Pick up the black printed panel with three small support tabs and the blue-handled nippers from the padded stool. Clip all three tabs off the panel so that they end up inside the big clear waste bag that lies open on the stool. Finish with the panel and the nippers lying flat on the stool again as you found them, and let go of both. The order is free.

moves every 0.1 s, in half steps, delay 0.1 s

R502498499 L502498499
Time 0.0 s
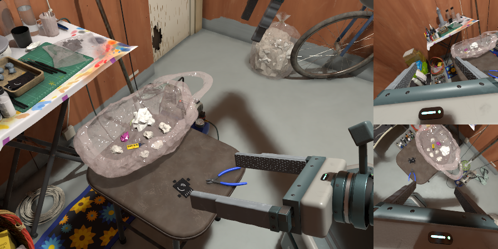C544 R543620472466594492492506600128e600588549 L510606331418537544556530577128e604637251

R502502499 L502504499
R502514499e497520499 L502514499e500518500
R502532499e497536499 L502532499e500536500
R502550499e500550500 L502550499e503552501
R502558499e503550501 L502560499e504558500
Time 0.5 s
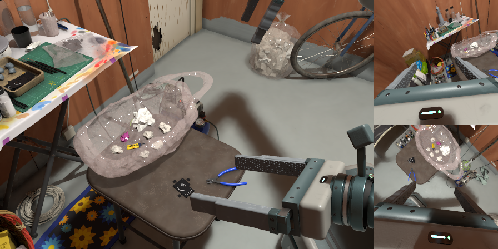C544 R543622472466594492492506600128e600589549 L510608332418537544556530577128e604639251

R502560499e503552501 L502560499e504560500
R502558499e503554501 L502558499e504560500
R502554499e500554500 L502554499e503556501
R502550499e497554499 L502550499e500552500
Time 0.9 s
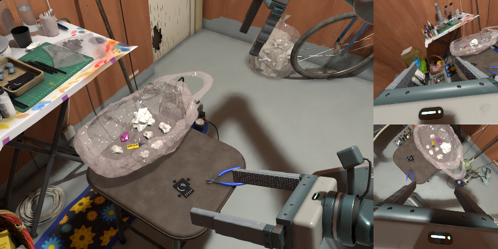C544 R543632472466594492492506600128e601598550 L510618331418537544556531577128e605648251

R502548499e496556500 L502548499e498552501
R502548499e495556498 L502548499e498552501
R502544499e493556499 L502544499e496548500
R502532499e488554496 L502532499e493540499
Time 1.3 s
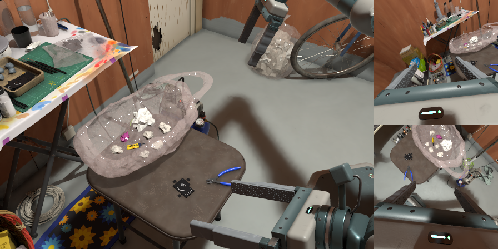C544 R543641472466594492492506600128e601606550 L510627331418537544556530577128e605657251

hold
hold
hold
R502498499
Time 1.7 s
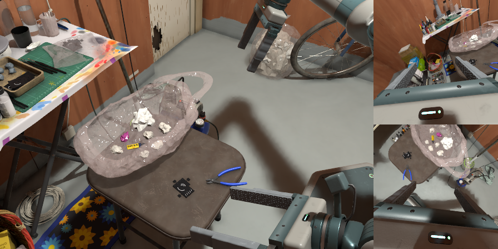C544 R543645472466594492492506600128e599613549 L510631331418537544556530577128e604661251

hold
hold
R500518478501498497462
R496542454503496492500
R493572425505494485500
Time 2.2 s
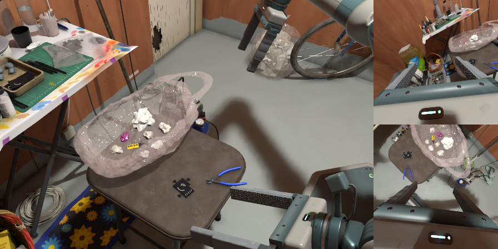C544 R543646471466594492491505599104e598613549 L510631331418537544556530577128e604661251

R489590405506494483500e360578421
R489598392507494480500e364558415
R489602388507492480500e374542409
R490602385507492480500e384536405
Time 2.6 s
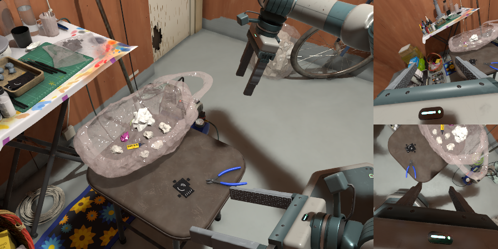C544 R541661456477597494489503599090e578626538 L510631332418537544556530577128e604661251

R490604385507492480500e393534406
R491604387507492480500e401538395
R489604388507492480500e411550392
R489606392507492480500
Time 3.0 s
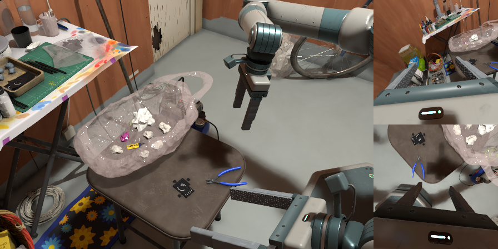C544 R539678437489599498484501599090e559631522 L510631331418537544556530577128e604661251

R491606398505492481500e437554398
R493598414503494486500e455540421
R493586434e471532440
R493578451
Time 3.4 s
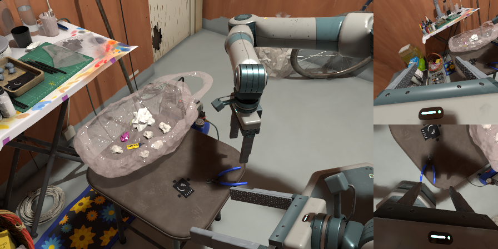C544 R537695421500600501480499598090e547640505 L510631331418537544556530577128e604661251

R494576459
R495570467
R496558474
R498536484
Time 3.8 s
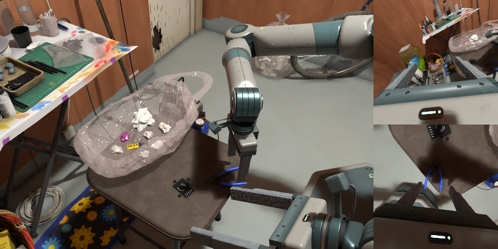C544 R536707414500600501480499598090e545646499 L510631331418537544556530577128e604661251

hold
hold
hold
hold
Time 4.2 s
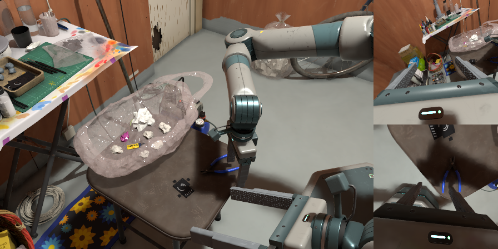C544 R536711413500600500480500598090e545649497 L510631331418537544556530577128e604661251

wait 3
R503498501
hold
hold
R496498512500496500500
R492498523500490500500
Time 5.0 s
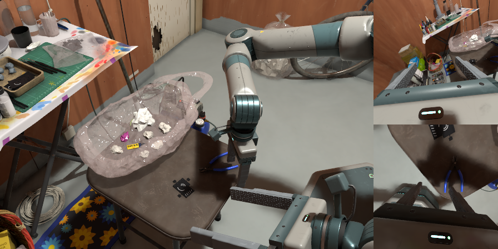C544 R536711413500600500480500598090e545649497 L510631331418537544556530577128e604661251

R485500538500484500500
R483500548500480500500
R480500556500478500500
R478500557500478500500
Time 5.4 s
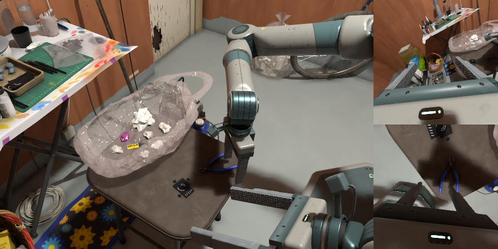C544 R534711418500600500473500596090e547647502 L510631331418537544556530577128e604661251

R480500551500480500500
R484500541500484500500
R492500527500490500500
hold
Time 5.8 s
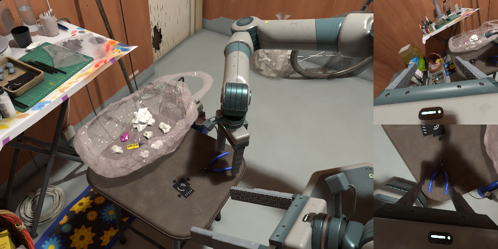C544 R531711426500600500462500593090e551644509 L510631331418537544556530577128e604661251

hold
R500498500
R500498500
hold
R500500500
R500506500
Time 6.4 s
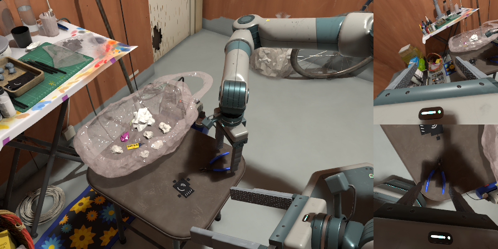C544 R530711428500600500460500592090e552644510 L510631331418537544556530577128e604661251

R500510500
R500512500
R500512500
R502512499
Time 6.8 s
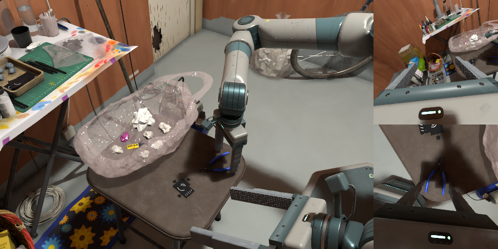C544 R530713428500600500460500592090e552644510 L510631331418537544556530577128e604661251

R502512499
R503510501
R501510502
R500510500
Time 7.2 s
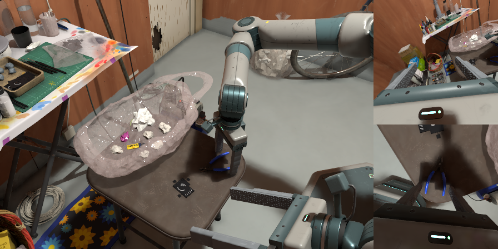C544 R530715428500600500460500592090e552645510 L510631331418537544556530577128e604661251

R500510500
R502508499
R500498500
hold
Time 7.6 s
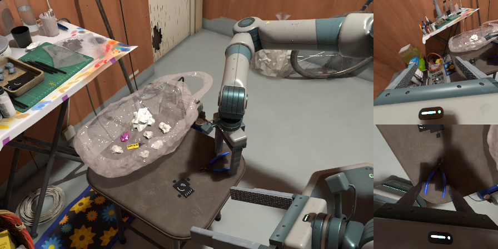C544 R530716428500600500460500592090e553646510 L510631331418537544556530577128e604661251

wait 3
R502498499
R502498499500500500460
R502498499500500500460
R502498499500500500468
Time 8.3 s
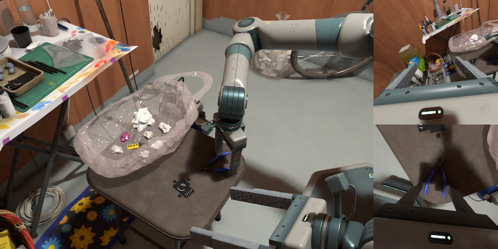C544 R530716428500600500460500592075e553646510 L510631331418537544556530577128e604661251

hold
R500498500501500502497
hold
hold
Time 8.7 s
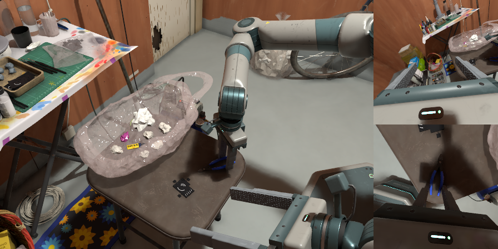C544 R530716428500600500460500592041e553646510 L510631331418537544556530577128e604661251

hold
R500486500497500503500
R499472498497500508500
R495450498494500511505
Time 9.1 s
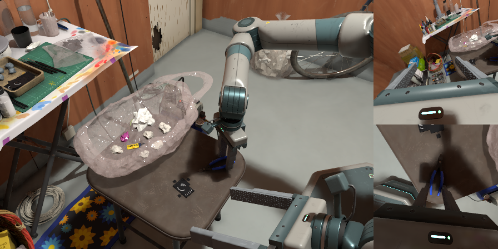C544 R530716428499600500460500592041e553646510 L510631331418537544556530577128e604661251

R490436496493500516500
R483424494493500516496
R476422488493500516500
R468424485
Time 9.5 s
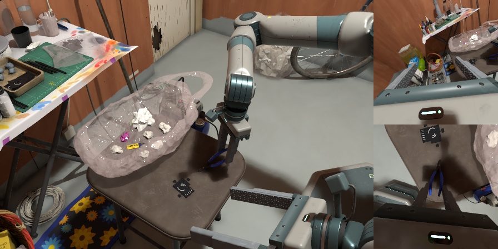C544 R528706427491599496460500592043e553642512 L510631331418537544556530577128e604661251

R465432484
R466442486503500492500
R471452486509500479500
R475462491515502468500
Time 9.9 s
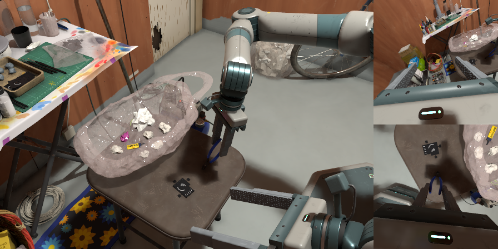C544 R522695425490599496460500592043e550637511 L510631331418537544556530577128e604661251

R481468490517500463500
R489476494518500460500e453470433
R494484496515500464500e459462441
R497488497512500476500
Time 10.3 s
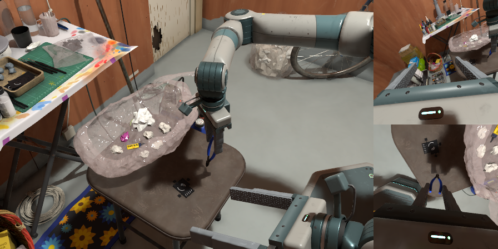C544 R519691423511599505460500592043e542633501 L510631331418537544556530577128e604661251

hold
R500496500
R501498502500500500500
hold
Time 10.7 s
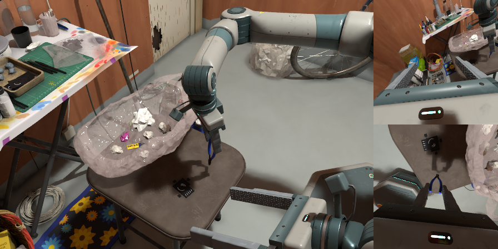C544 R519690423519598509460500592043e539629496 L510631331418537544556530577128e603661251

hold
hold
R500502500501500497500
R500504500502500495500e494490491
R500510500e494488491
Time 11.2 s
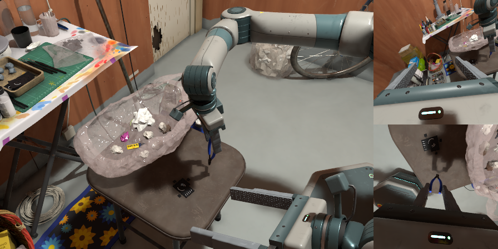C544 R519690423519598508460500592043e539629496 L510631331418537544556530577128e604661251

R500512500499500498500e497486499
R501514502494500511500e508490519
R501512502488500524500e520498537
R503510501486500534500
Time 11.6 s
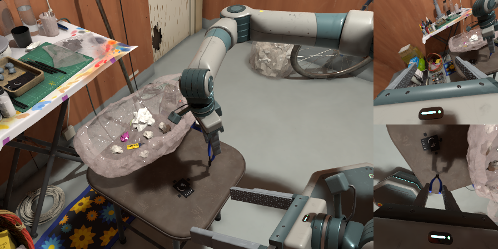C544 R518692423520598508460500592043e539627496 L510631331418537544556530577128e604661251

R502510499484500535500
R499518498488500524500
R497524499494500511500
R497530499500500500500
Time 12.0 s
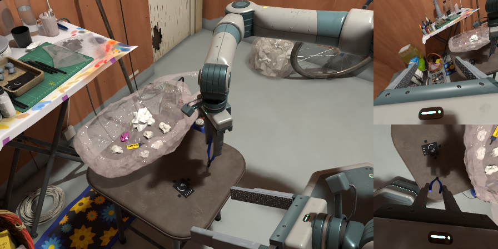C544 R518694423502600501460500592043e543628504 L510631331418537544556530577128e604661251

R497532499503500497516
R500524500
R500514500
hold
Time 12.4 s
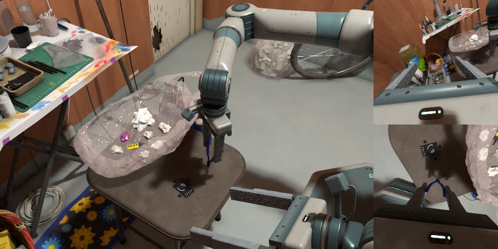C544 R518699423502600501460500592060e543630503 L510631331418537544556530577128e604661251

R502500499499500498497
hold
hold
hold
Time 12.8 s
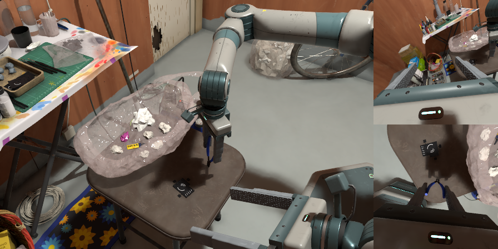C544 R518699423503600501460500592057e543631503 L510631331418537544556530577128e604661251

hold
hold
R500478500 L505520517504502498460
R500454500500500500505 L507544538506504498460
R493426505 L511574565510506494460
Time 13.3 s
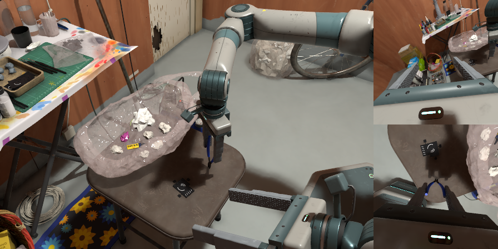C544 R518698423504600501460501592057e543630503 L510633332419537545556530577101e604662251

R487408512498504501500 L515592580512508493466
R473404524498518501496 L517604590514510492500
R460406535496536502500 L519610594516510491500
R444410549494550500500 L518610596516510491500
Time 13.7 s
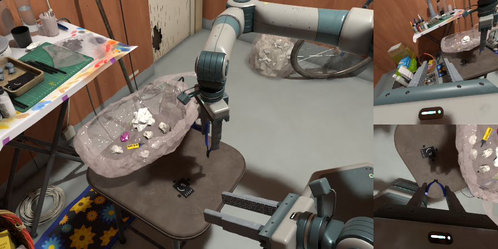C544 R515684425503600500465501594058e543624504 L512648345423537551561522576054e606673258

R435414557492558501500 L518612596515510490500
R426414562492562501500e520460533 L518610596515510490500
R423416566492564501500e518460527 L517612595516510491500
R418418568492564501500e512460519 L515610595516510491500
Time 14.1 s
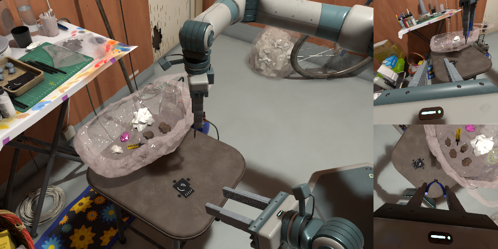C544 R504670434502600495496505600058e546618509 L515666361428537559566512574054e610687268

R416426571492566501500 L512610592516510491500
R416438571492566501500 L501602588514510492500
R418448570492566501500 L491592579510508494500e509538555
R420458569492566501500 L482576568e499528550
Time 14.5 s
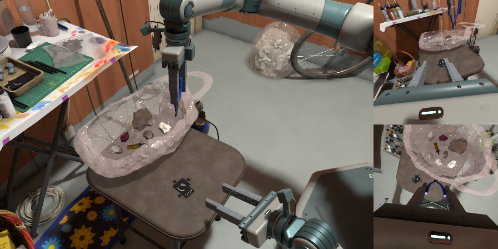C544 R490659446499599489533510594058e548612513 L516684376433535566571502571054e616698279

R418464568492566501500 L476564557
R416468569492566501500 L470554549
R418472568493566503500 L466550544
R428476562494558502500 L462548544
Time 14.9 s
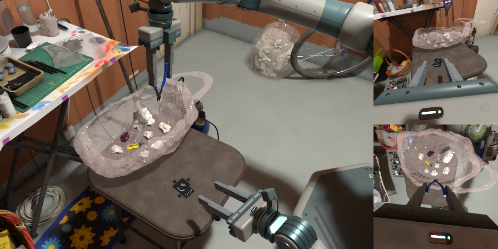C544 R477653457495599485565514574058e549610513 L512695386434534567572500570054e616702287

R440478550494548502500 L459548543
R462484533496532502500 L459548543
R481490516499516503500 L460544540
L465540536
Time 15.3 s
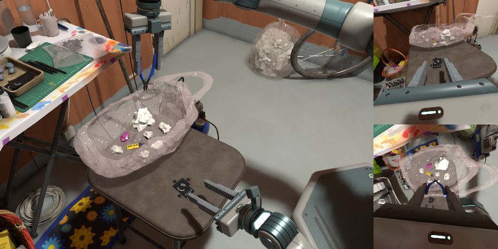C544 R468651465491598484582517555058e548609512 L505703393435534567572500570054e612704295

L472532531
L482520518
hold
hold
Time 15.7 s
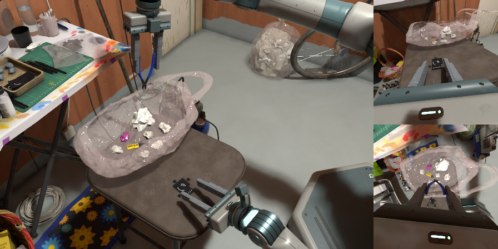C544 R467650466490598484582517554058e548608512 L500709398434534567572500570054e609704301

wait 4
R501496497 L502496499
hold
hold
L500498500
L499502503
L498506505
L496508506
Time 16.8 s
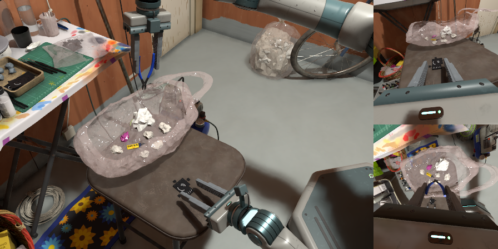C544 R467650466490598484582517554058e548608512 L500709398434535567572500570054e609704301

L494510507
L496510506
L497510503
L501508502
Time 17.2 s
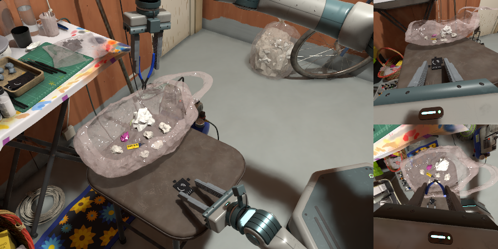C544 R467650466490598484582517554058e548608512 L499711399434535567572500570054e609705302

L500510500
L502510499
L502510499
L502510499
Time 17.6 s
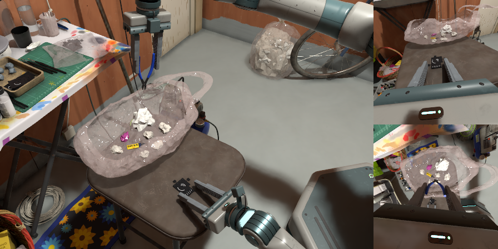C544 R467650466490598484582517554058e548608512 L499712399434534567572500570054e609705303

L501508497
L499508498
L501512497
L502498499
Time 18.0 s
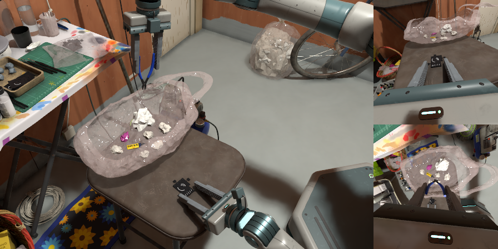C544 R467650466490598484582517554058e548608512 L499714399434534567572500570054e609705303

hold
hold
hold
hold
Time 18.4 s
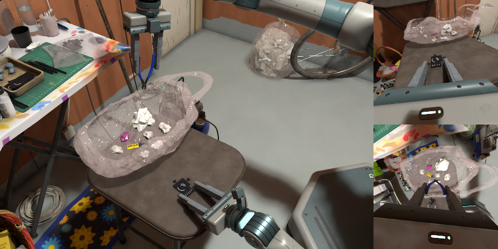C544 R467650466490598484582517554058e547609512 L499714399434534567572500570054e610705303

hold
L500498500500500500460
L500498500500500500460
L499498498500500500460
L502498499500498500490
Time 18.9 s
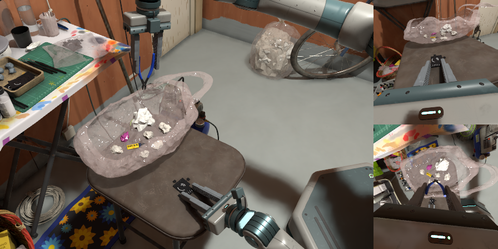C544 R467650466490598484582517554058e547608512 L499714399435534567572500570035e609705303

L502498499500498500490
L502498499500500500490
hold
hold
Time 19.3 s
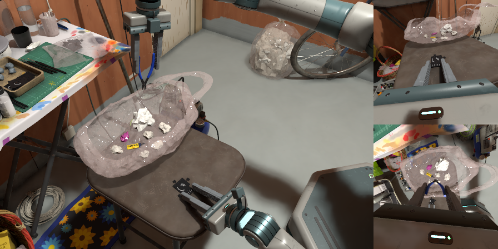C544 R467650466490598484582517554058e547608512 L499714399434534567571500570035e610705303

hold
hold
hold
L500484500
L500468500
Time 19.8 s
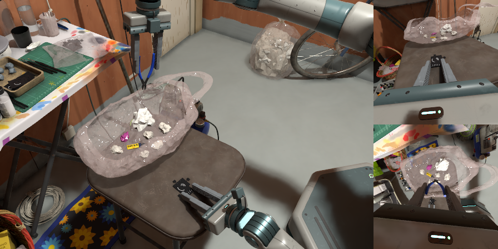C544 R467650466490598484582517554058e548608512 L499714399434534567572500570035e609705303

L499446503
L497432508
L490418519499504503500
L485408532496508506500
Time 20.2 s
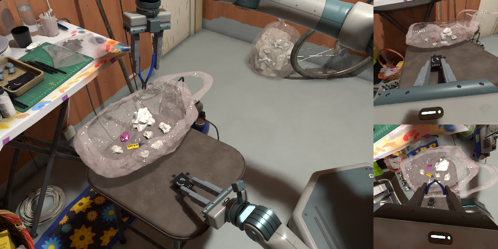C544 R467650466490598484582517554058e548608512 L498706400434534567572500570035e608704303

L479400543495510509500
L474398554495512509500
L467404563494512507500
R503498497 L462416572494514507500
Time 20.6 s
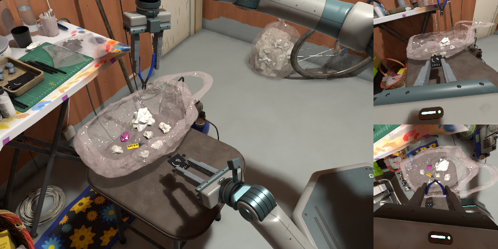C544 R467650466490598484582517554058e548608512 L495690407437534570575505566035e598699307

R508502488 L457440580494512507500e420444548
R512510476500498500500 L454464588495512509500
R518518460 L451484591495510509500
R522526452 L449496592494510507500
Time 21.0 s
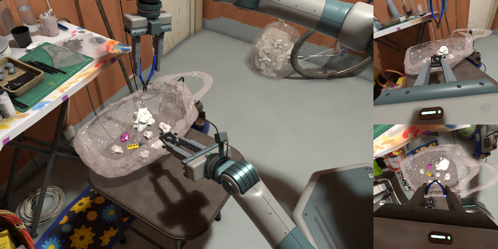C544 R468652464490598484582517554058e548609512 L487681420441534573579510560035e585690314

R521530455499498498500 L449502592496508506500
R516532465 L451504591496508506500
R511534478 L455506581496508506500
R508534488 L464504566
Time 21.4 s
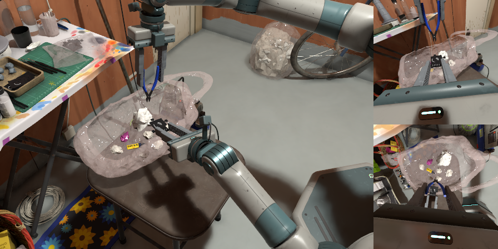C544 R471657457491598484582517555058e547612511 L479682436444534575582514555035e576683326

R504530494 L478502541497504503500
R504524498 L489498522
R502514499
R502506499
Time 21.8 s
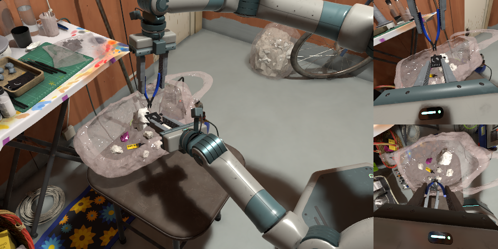C544 R471662456491598484582517555058e547614511 L475682443445534576583516553035e572678333

L502498499
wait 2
R500502494
R498508490
R497508488
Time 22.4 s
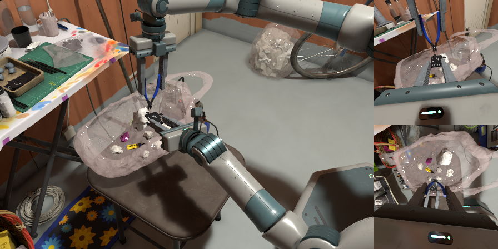C544 R471663456491598484582517555058e547615512 L475682443445534576583517553035e572678334

hold
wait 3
R502498499
R502500499
R502504499
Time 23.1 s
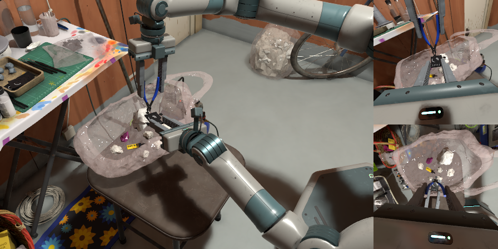C544 R470664455491598484582517555058e547616511 L475682443445534576583517553035e572678334

R501508497
R499508498
R499510498
R499508498
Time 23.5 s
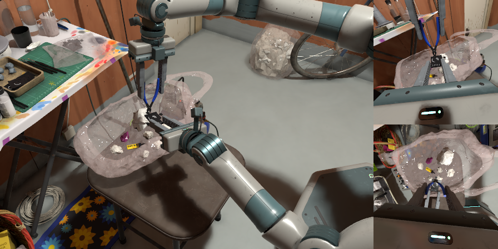C544 R470666454491598484582517555058e547616511 L475682443445534576583517553035e572678334

R501508497
hold
R502502499
hold
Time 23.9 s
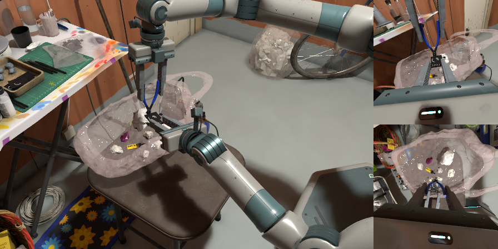C544 R470668454491598484582517555058e547617510 L475682443445534576583517553035e572678334

R502498499501500502490
R502496499501500502490
R502496499500500500490
R502496499500500500490
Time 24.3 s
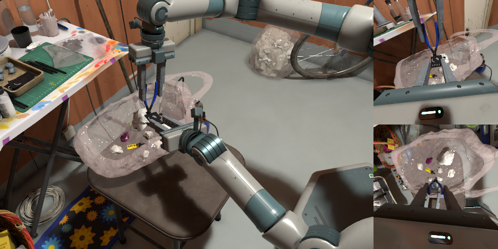C544 R470668454490598484582517555049e547617511 L475682443445534576583517553035e572678334

R502496499500500500490
R502496499500500500490
R502496499500500500490
R502498499500500500490
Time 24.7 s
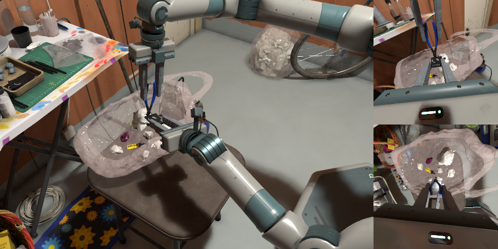C544 R470668454491598484582517555037e547617511 L475682443445534576583517553035e572678334

R501498497500500500490
R501498497500500500490
hold
R502496499
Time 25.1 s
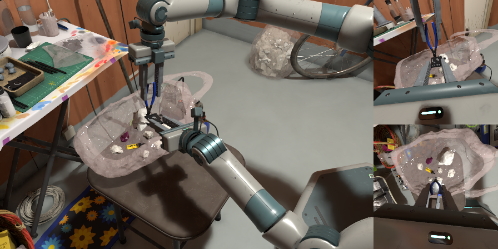C544 R470668454491598484582517555036e547617510 L475682443445534576583517553035e572678334

hold
hold
R502496499500500500523
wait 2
R502496499501500502497
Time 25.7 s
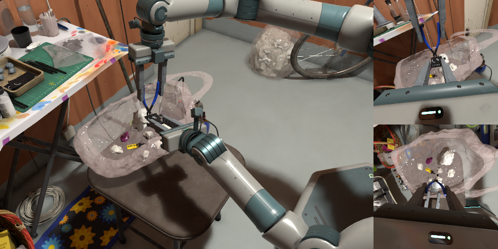C544 R470668454491598484582517555059e547617510 L475682443445534576583517553035e572678334

hold
hold
hold
hold
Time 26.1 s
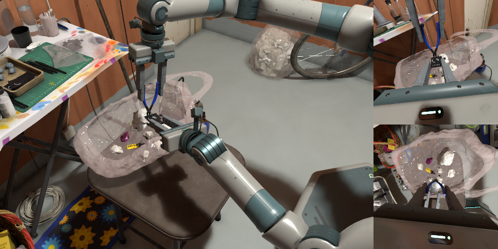C544 R470668454490598484582517555057e547617511 L475682443445534576583517553035e572678334

R502494499
R504486500
R506476500500500500505
R507466501
R509460501 L503498501504500500500
R509456501500500500496e497476499 L499500503511500500500
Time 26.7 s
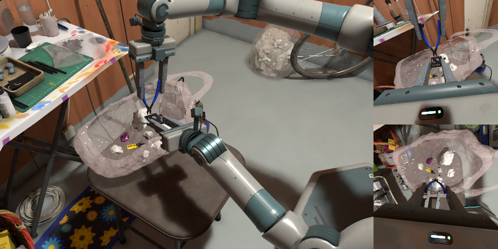C544 R470665455490598484582517555062e547616511 L475682443445534576583517553035e572678334

R511460500502488499500 L498502505518502501500
R513470499506470498500 L495502509527502502500
R512480497511452495500 L495504509531502502500
R512490497513440495500 L493506509533502502500
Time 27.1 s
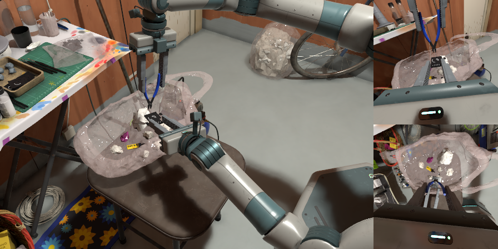C544 R472659455492598484578516560058e547613511 L474683444446528579584512553035e573679334

R510492498516434496500 L492504507531502502500
R511494500516430496500 L494502507529502501500
R511494500516430496500 L495500504522500500500
R511496500516430496500
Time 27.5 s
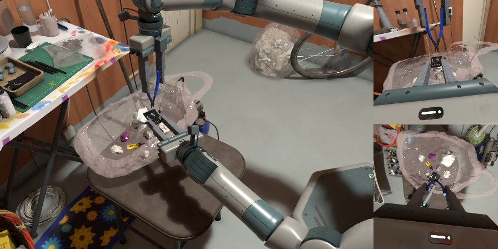C544 R473658455499600491553509585058e544611506 L473684446447513584585503553035e574681334

R509496501514430497500
R509496501514430497500e482488473
R509496501516430496500e486478476
R508496499516430496500e488468477 Le497496499
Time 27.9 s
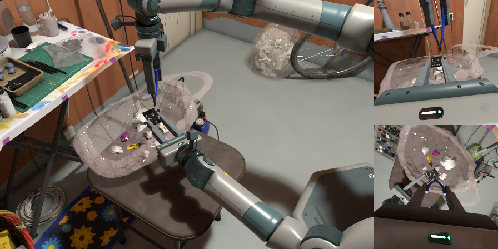C544 R475658455503600499516500599058e541610502 L473684446446508584584500554035e575682336

R506496500516430496500e492472481
R505498502515430494500
R504498500515432494500e496472484
R504498500513432495500
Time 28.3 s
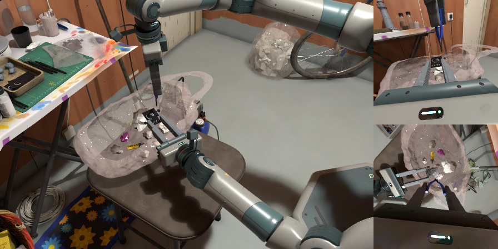C544 R475658455504599509476492597058e540605500 L473684446447508584584500554035e575681336

R504502500512446497500
R504512500508466499500
R504516500
hold
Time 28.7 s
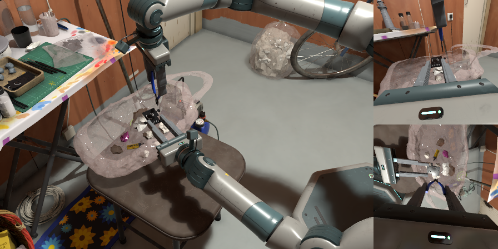C544 R476659455502599517446487583058e539602498 L473684446447508584584500554035e575681336

R502504499
hold
hold
hold
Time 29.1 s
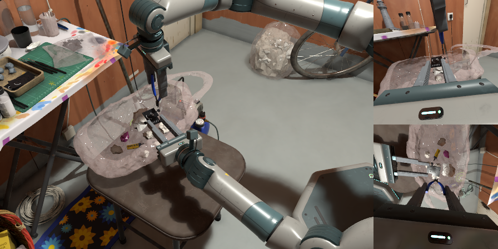C544 R476661455502598518444486582058e539603498 L473684446447508584584500554035e575681336

hold
hold
hold
L504496498
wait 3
R501508497
R498516494
R498516494
hold
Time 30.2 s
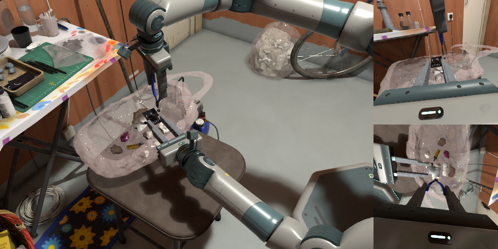C544 R476662455502598518445486582058e539604498 L473684446447508584584500554035e575681336

hold
hold
R503500497
R503502497
R502506499
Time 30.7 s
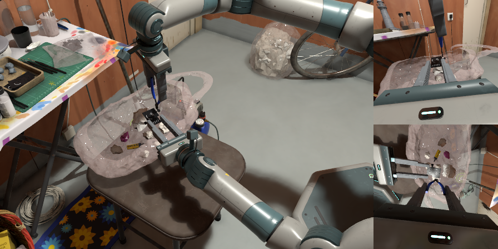C544 R475664455502598518445486582058e539604498 L473684446447508584584500554035e575681336

R502508499
R501508502
R500508500e498498496
R501508502e499500498
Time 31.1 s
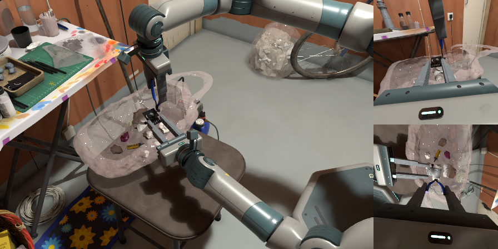C544 R475665455502598518445486582058e539605498 L473684446447508584584500554035e575681336

R500508500
hold
R502502499
hold
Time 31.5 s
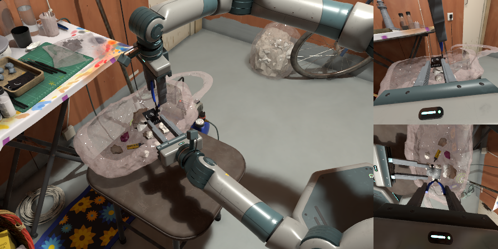C544 R475667455502598518445486582058e539605498 L473684446447508584584500554035e575681335

R502496499500500500490
R502496499500500500490
R502496499500500500490
R502496499500500500490
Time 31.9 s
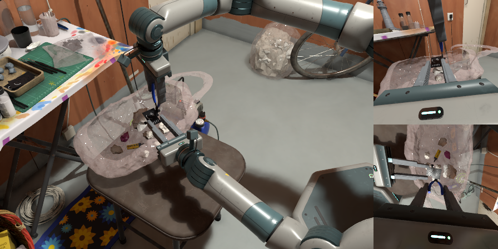C544 R475667455502598518445486582049e539605498 L473684446447508584584500554035e575681335

R502496499500500500490
R502498499500500500490
R502498499500500500490
R502498499500500500490
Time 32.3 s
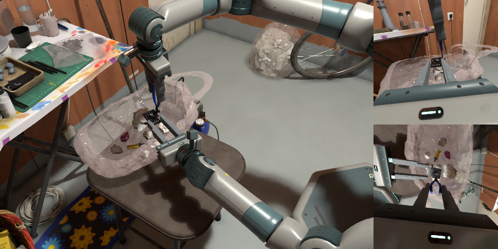C544 R475667455502598518445486582037e539605498 L473684446447509584584500554035e575681335

R502498499500500500490
R502496499500500500490
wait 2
R504496498500500500522
hold
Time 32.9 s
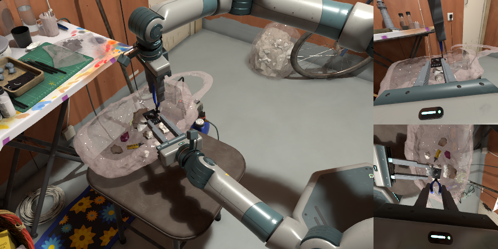C544 R475667455502598517445487582036e539605498 L473684446447508584584500554035e575681335

hold
R502498499
R502494499
R501486497
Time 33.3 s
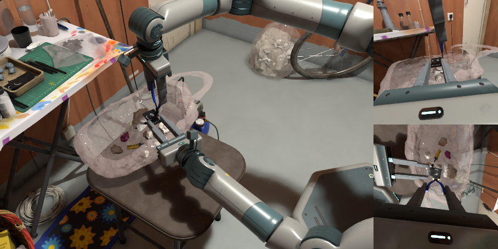C544 R475667455502598517444487582059e539605498 L473684446447508584584500554035e575681335

R502474495
R504464494
R504460494 L504492498503500503500
R503458492 L504488498507500506500
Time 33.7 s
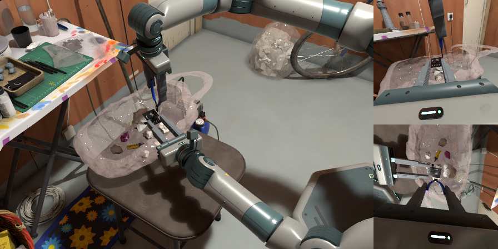C544 R476663455502598517444487582059e539604498 L473684446447508584584500554035e575681335

R495456483499500503500 L502484499512500508500
R486454467496500502500 L502478499517500510500
R476456451494502502500 L502476499520500511500
R468464442493502503500 L503478497520498511500
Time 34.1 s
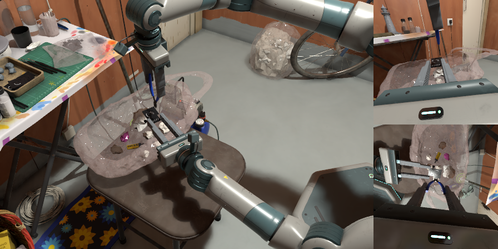C544 R474657451502599516445488582059e538601496 L473682446447501585585500553035e577684339

R470478447493504503500 L503482497515498511500
R478496466
R489506483
hold
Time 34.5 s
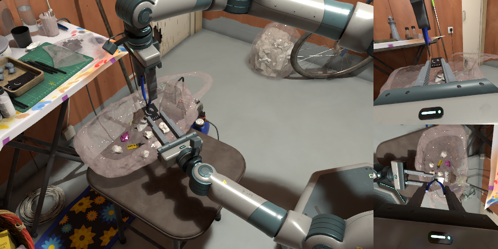C544 R469654444501599513446490584059e535600488 L473680446446491584584500554035e582688346

R500502496
L502496499
hold
hold
R503504501
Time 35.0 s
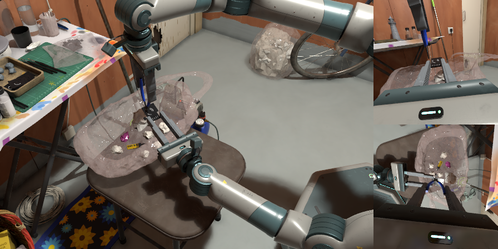C544 R469655443501599512446490584059e535600488 L473680446446491584584500554035e583688346

R501510502
R502516504
R501516502
R501514502
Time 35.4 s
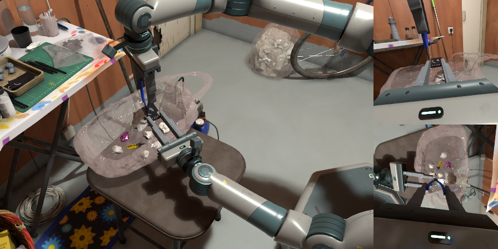C544 R469657444501599512446490584059e535601488 L473680446446491584584500554035e583688346

R501512502
R501510502
R500508500e498498496
R502508499e499500498
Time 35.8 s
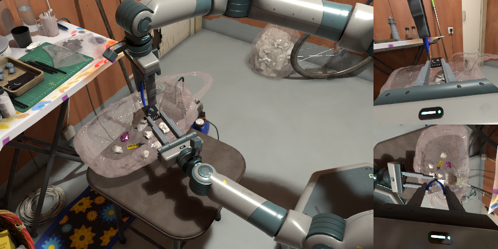C544 R469660444501599512446490584059e535603488 L473680446446491584584500554035e583688346

R502506499
R502508499
R501508502
hold
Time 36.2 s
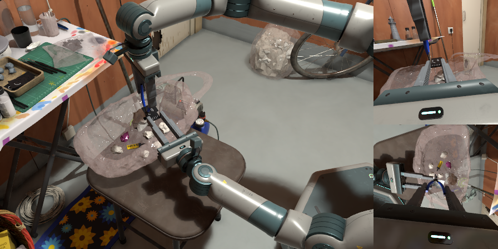C544 R469661444501599512446490584059e535603489 L473680446446491584584500554035e583688346

hold
hold
R501498497500500500490
R501498497500500500490
R502498499500500500490
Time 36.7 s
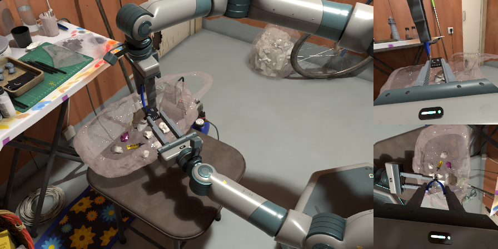C544 R468662445501599512446490584051e535603489 L473680446446491584584500554035e583688346

R504496498501500502490
R504496498501500502490
R502496499500500500490
R502498499500500500490
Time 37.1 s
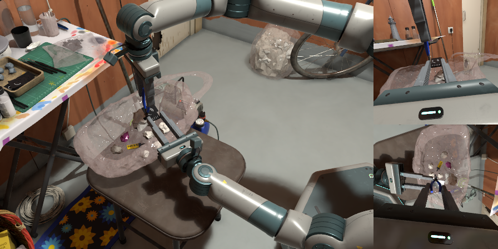C544 R469662444500599513446490584038e535603489 L473680446446491584584500554035e583688346

R502498499500500500490
R502498499500500500490
R502496499
hold
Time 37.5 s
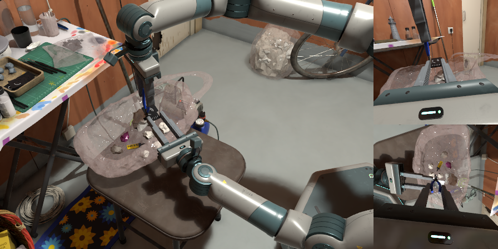C544 R469662444500599512446490584036e535603489 L473680446446491584584500554035e583688346

hold
R502496499500500500523
hold
hold
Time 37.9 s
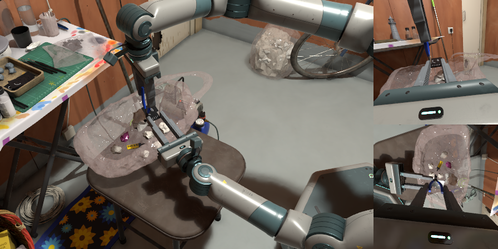C544 R468662445501599512446490584059e535603489 L473680446446491584584500554035e583688346

hold
R504492498501500502497
R503486497
R503476497
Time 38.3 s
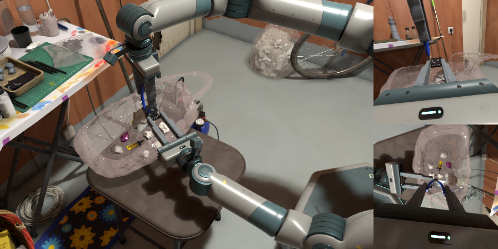C544 R469662445501599512446490584057e535603489 L473680446446491584584500554035e583688346

R503466497
R505456496
R507448495
R507454495
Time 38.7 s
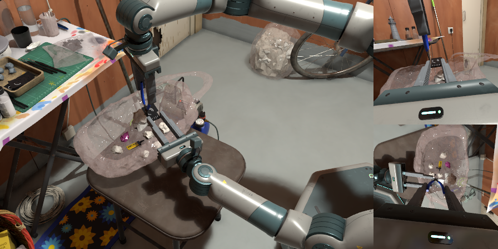C544 R469657444500599512447490584057e535601489 L473680446446491584584500554035e583688346

R505470496500500500505
hold
hold
R501496497502498499496
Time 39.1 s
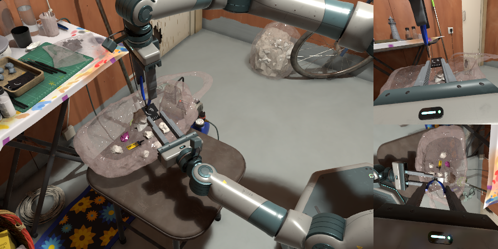C544 R469652444500599512447490584062e535599488 L473680446446491584584500554035e583688346

hold
R502496499500500500500
hold
hold
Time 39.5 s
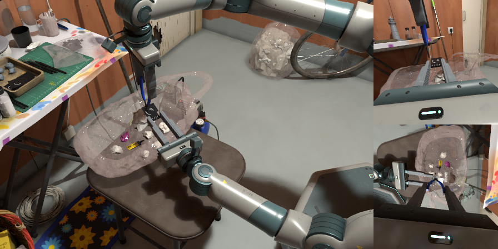C544 R469652444500599513446489584058e535599487 L473680446446491584584500554035e583688346

R504498498500500500500
hold
hold
R501496497
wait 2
R502496499
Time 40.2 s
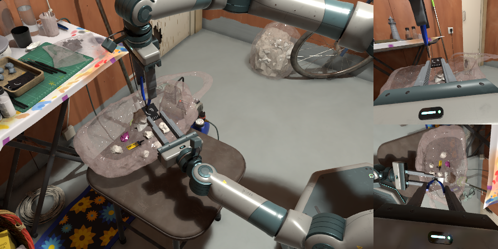C544 R469652444501599513446490584058e535599488 L473680446446491584584500554035e583688346

hold
L508498488499500498500
L520498468496498495500
L530500447493496494500
L539500432491496493500
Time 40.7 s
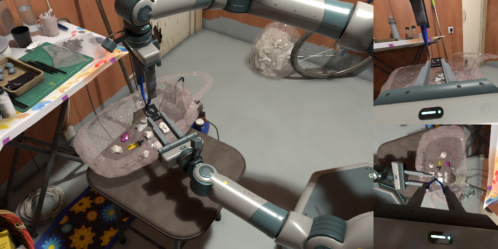C544 R469652444501599512446490584058e535599488 L474680444446492584584500554035e583689343

L544500428490496491500e501502374
L551500423490496491500e520514395
L556498419487494490500e545536425
L558504409487492488500
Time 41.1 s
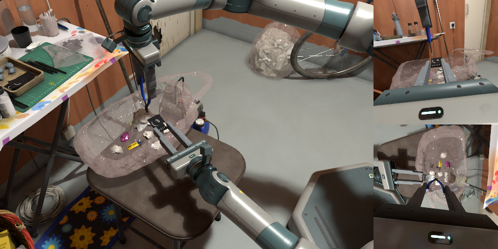C544 R469652444501599513446490584058e535599488 L480681433443500582582500557035e583690323

L557512401486490486500
L554528400483490485500
L550550406481488484500
L546568417481488484500
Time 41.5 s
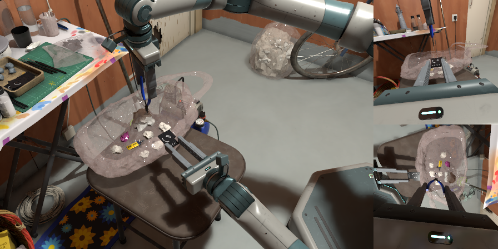C544 R469652444501599512446490584058e535599488 L489683418439511579579499561035e594698314

L540584430480488482500
L535592436480488482500
L532592446481490484500
L527584455484490487500
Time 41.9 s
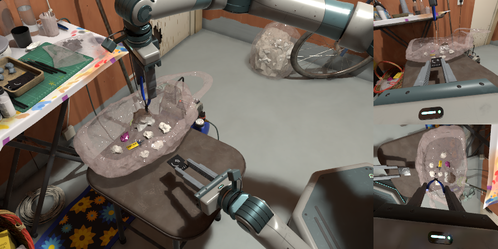C544 R469652444501599512446490584058e535599488 L495695405436525573575499566035e604704309

L520570468488494492500
L512556482
L507544491
R509498494 L502534495
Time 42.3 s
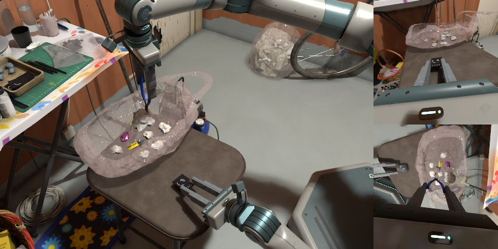C544 R469652444501599513446490584058e535599488 L499708399435534568572500569035e611707308

R528498480498504501500 L501522497
R551498462496508502500 L502516499
R575500446494514500500e508502520 L502510499
R592506435492516501500 L500504500499500498521
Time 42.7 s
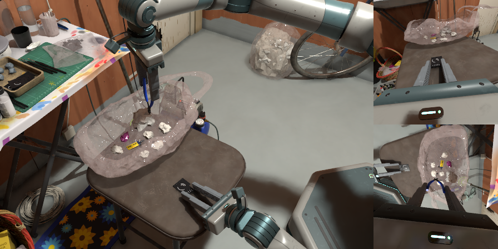C544 R473652441500599512448490585058e535599489 L499713399435534568572500569035e612708307

R601518429489518500500
R601536429489518500500 L502494499
R594554434491518499500 L508478493
R587570437491516499500 L513462484500498500540
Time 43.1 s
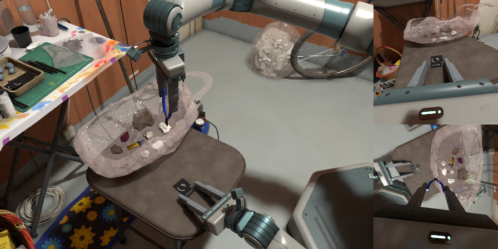C544 R487655430500600507456494590058e537601493 L499714399435535568572500569056e612707307

R582580441493514499500 L517444474499498498540
R575588446493514499500e499546503 L520428459497496497540
R567590453494512500500 L522408442493494492532e483482464
R557590460494510500500 L521396424489490489500e471472456
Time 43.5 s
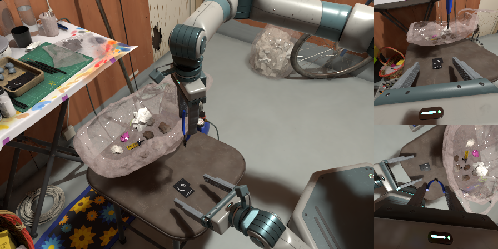C544 R500668420500600503464497593058e537608495 L501706395435536567571499570125e613707305

R543586472 L521388414486488486500
R527578481 L520392412485488484500
R513568490 L518404422488490486500
R507552497 L514426438491492489500
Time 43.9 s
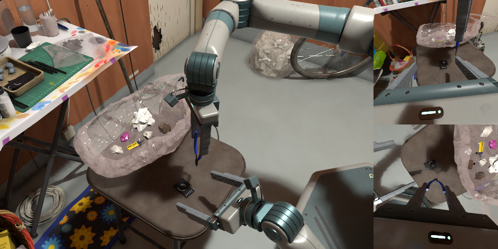C544 R508682415500600501468499595058e537615495 L504689383434544560567500574128e607702298

R504530498 L511454463
hold
R502502499
hold
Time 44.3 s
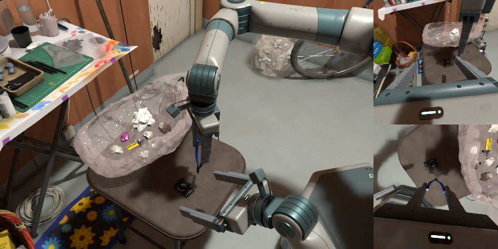C544 R509689415500600500468500595058e537619494 L506680375434550556564499577128e602697293

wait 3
L500498500
hold
L501500502
L501500502
hold
hold
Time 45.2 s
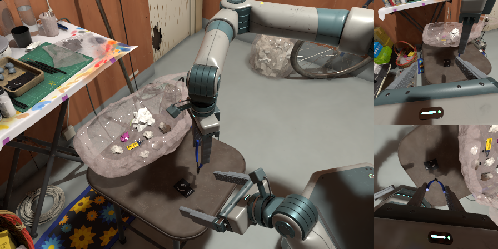C544 R509689415500600500468500595058e537619495 L506680375434550556564499577128e602697293

R502506499
R502514499499502503490
R507522501499502503490
R512524504499500503494
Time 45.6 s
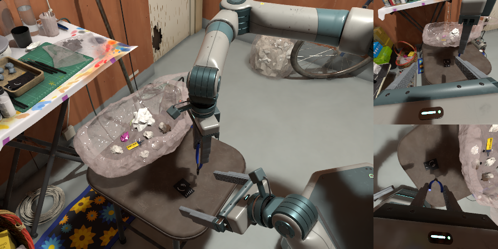C544 R509691415500600500468500595049e537620495 L506680375434550556564499577128e602697293

R519524505
R525520507
R538522513
R547526515
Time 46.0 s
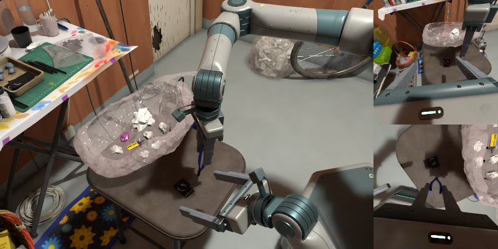C544 R511694415499600500468500595043e538622496 L506680375434550556564499577128e602697293

R557532518501500497500
R558538520
R555542519e515520520
R552548518e514520518
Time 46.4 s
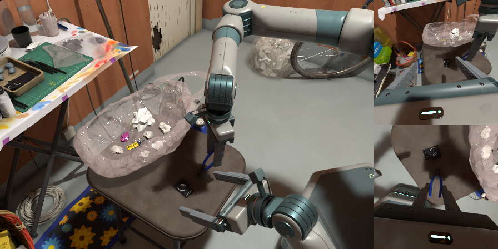C544 R520700418499600500468500595043e541625500 L506680375434550556564499577128e602697293

R545552514
R537554511
R527550508
R520546507
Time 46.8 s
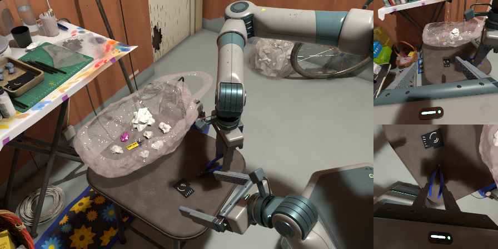C544 R527709421500600500468500595043e543629503 L506680375434550556564499577128e602697293

R514538503
R510530503500500500506
hold
R504508500500500500507
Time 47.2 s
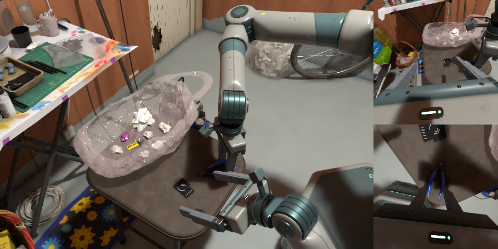C544 R529715421500600500468500595049e544633504 L506680375434550556564499577128e602697293

hold
R502500499500500500507
hold
R500496500500500500518
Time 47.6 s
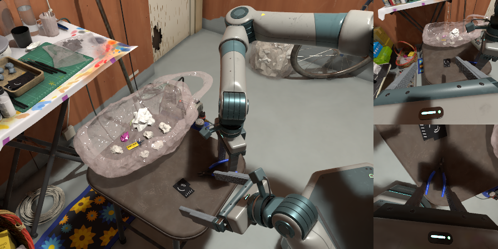C544 R529716422500600500468500595064e544633504 L506680375434550556564499577128e602697293

hold
hold
R502498499
hold
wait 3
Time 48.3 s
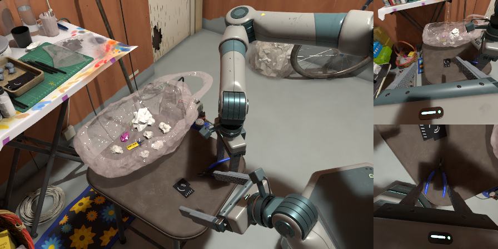C544 R529716422500600500468500595082e544633504 L506680375434550556564499577128e602697293

R500500500
hold
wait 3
R502482499
R502466499
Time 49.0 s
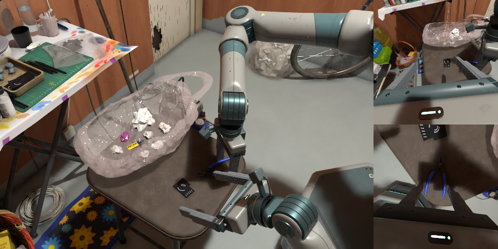C544 R529716422500600500468500595082e544633504 L506680375434550556564499577128e602697293

R502444499
R507430501500500500540
R515416505500500500540
R529404508500500500540
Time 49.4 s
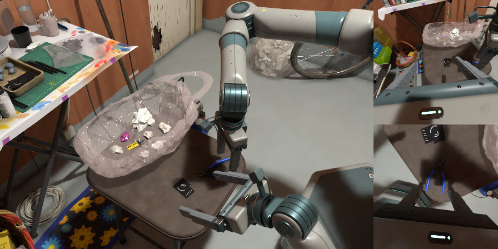C544 R530708422500600500468500595082e544630505 L506680375434550556564499577128e602697293

R543396511502500499540
R555392512502500499540
R560388515502500499538
R562390516e507438517
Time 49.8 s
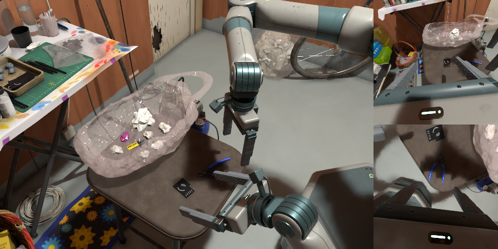C544 R536691423499600500468500595128e545622507 L506680375434550556564499577128e602697293

R557402513e505442513
R548418511
R531448507
R517472504
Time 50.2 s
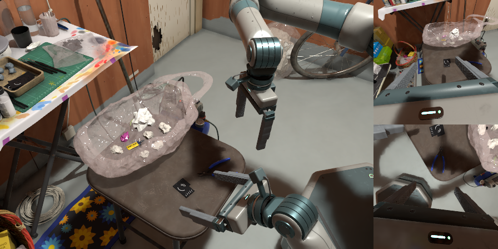C544 R545676426499600500468500595128e546613510 L506680375434550556564499577128e602697293

hold
hold
hold
hold
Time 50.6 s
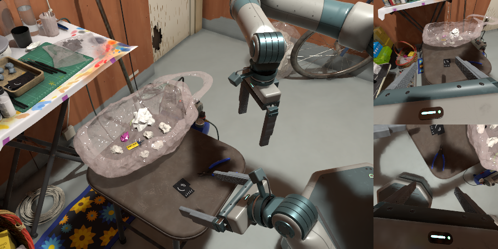C544 R546674426500600500468500595128e546611510 L506680375434550556564499577128e602697293

hold
hold
hold
hold
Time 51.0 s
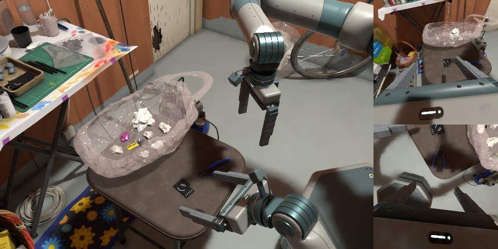C544 R546674426500600500468500595128e546611510 L506680375434550556564499577128e602697293

hold
hold
hold
hold
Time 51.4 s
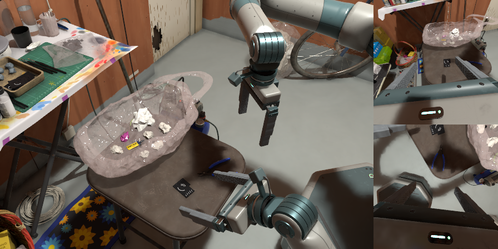C544 R546674426500600500468500595128e546611510 L506680375434550556564499577128e602697293

done
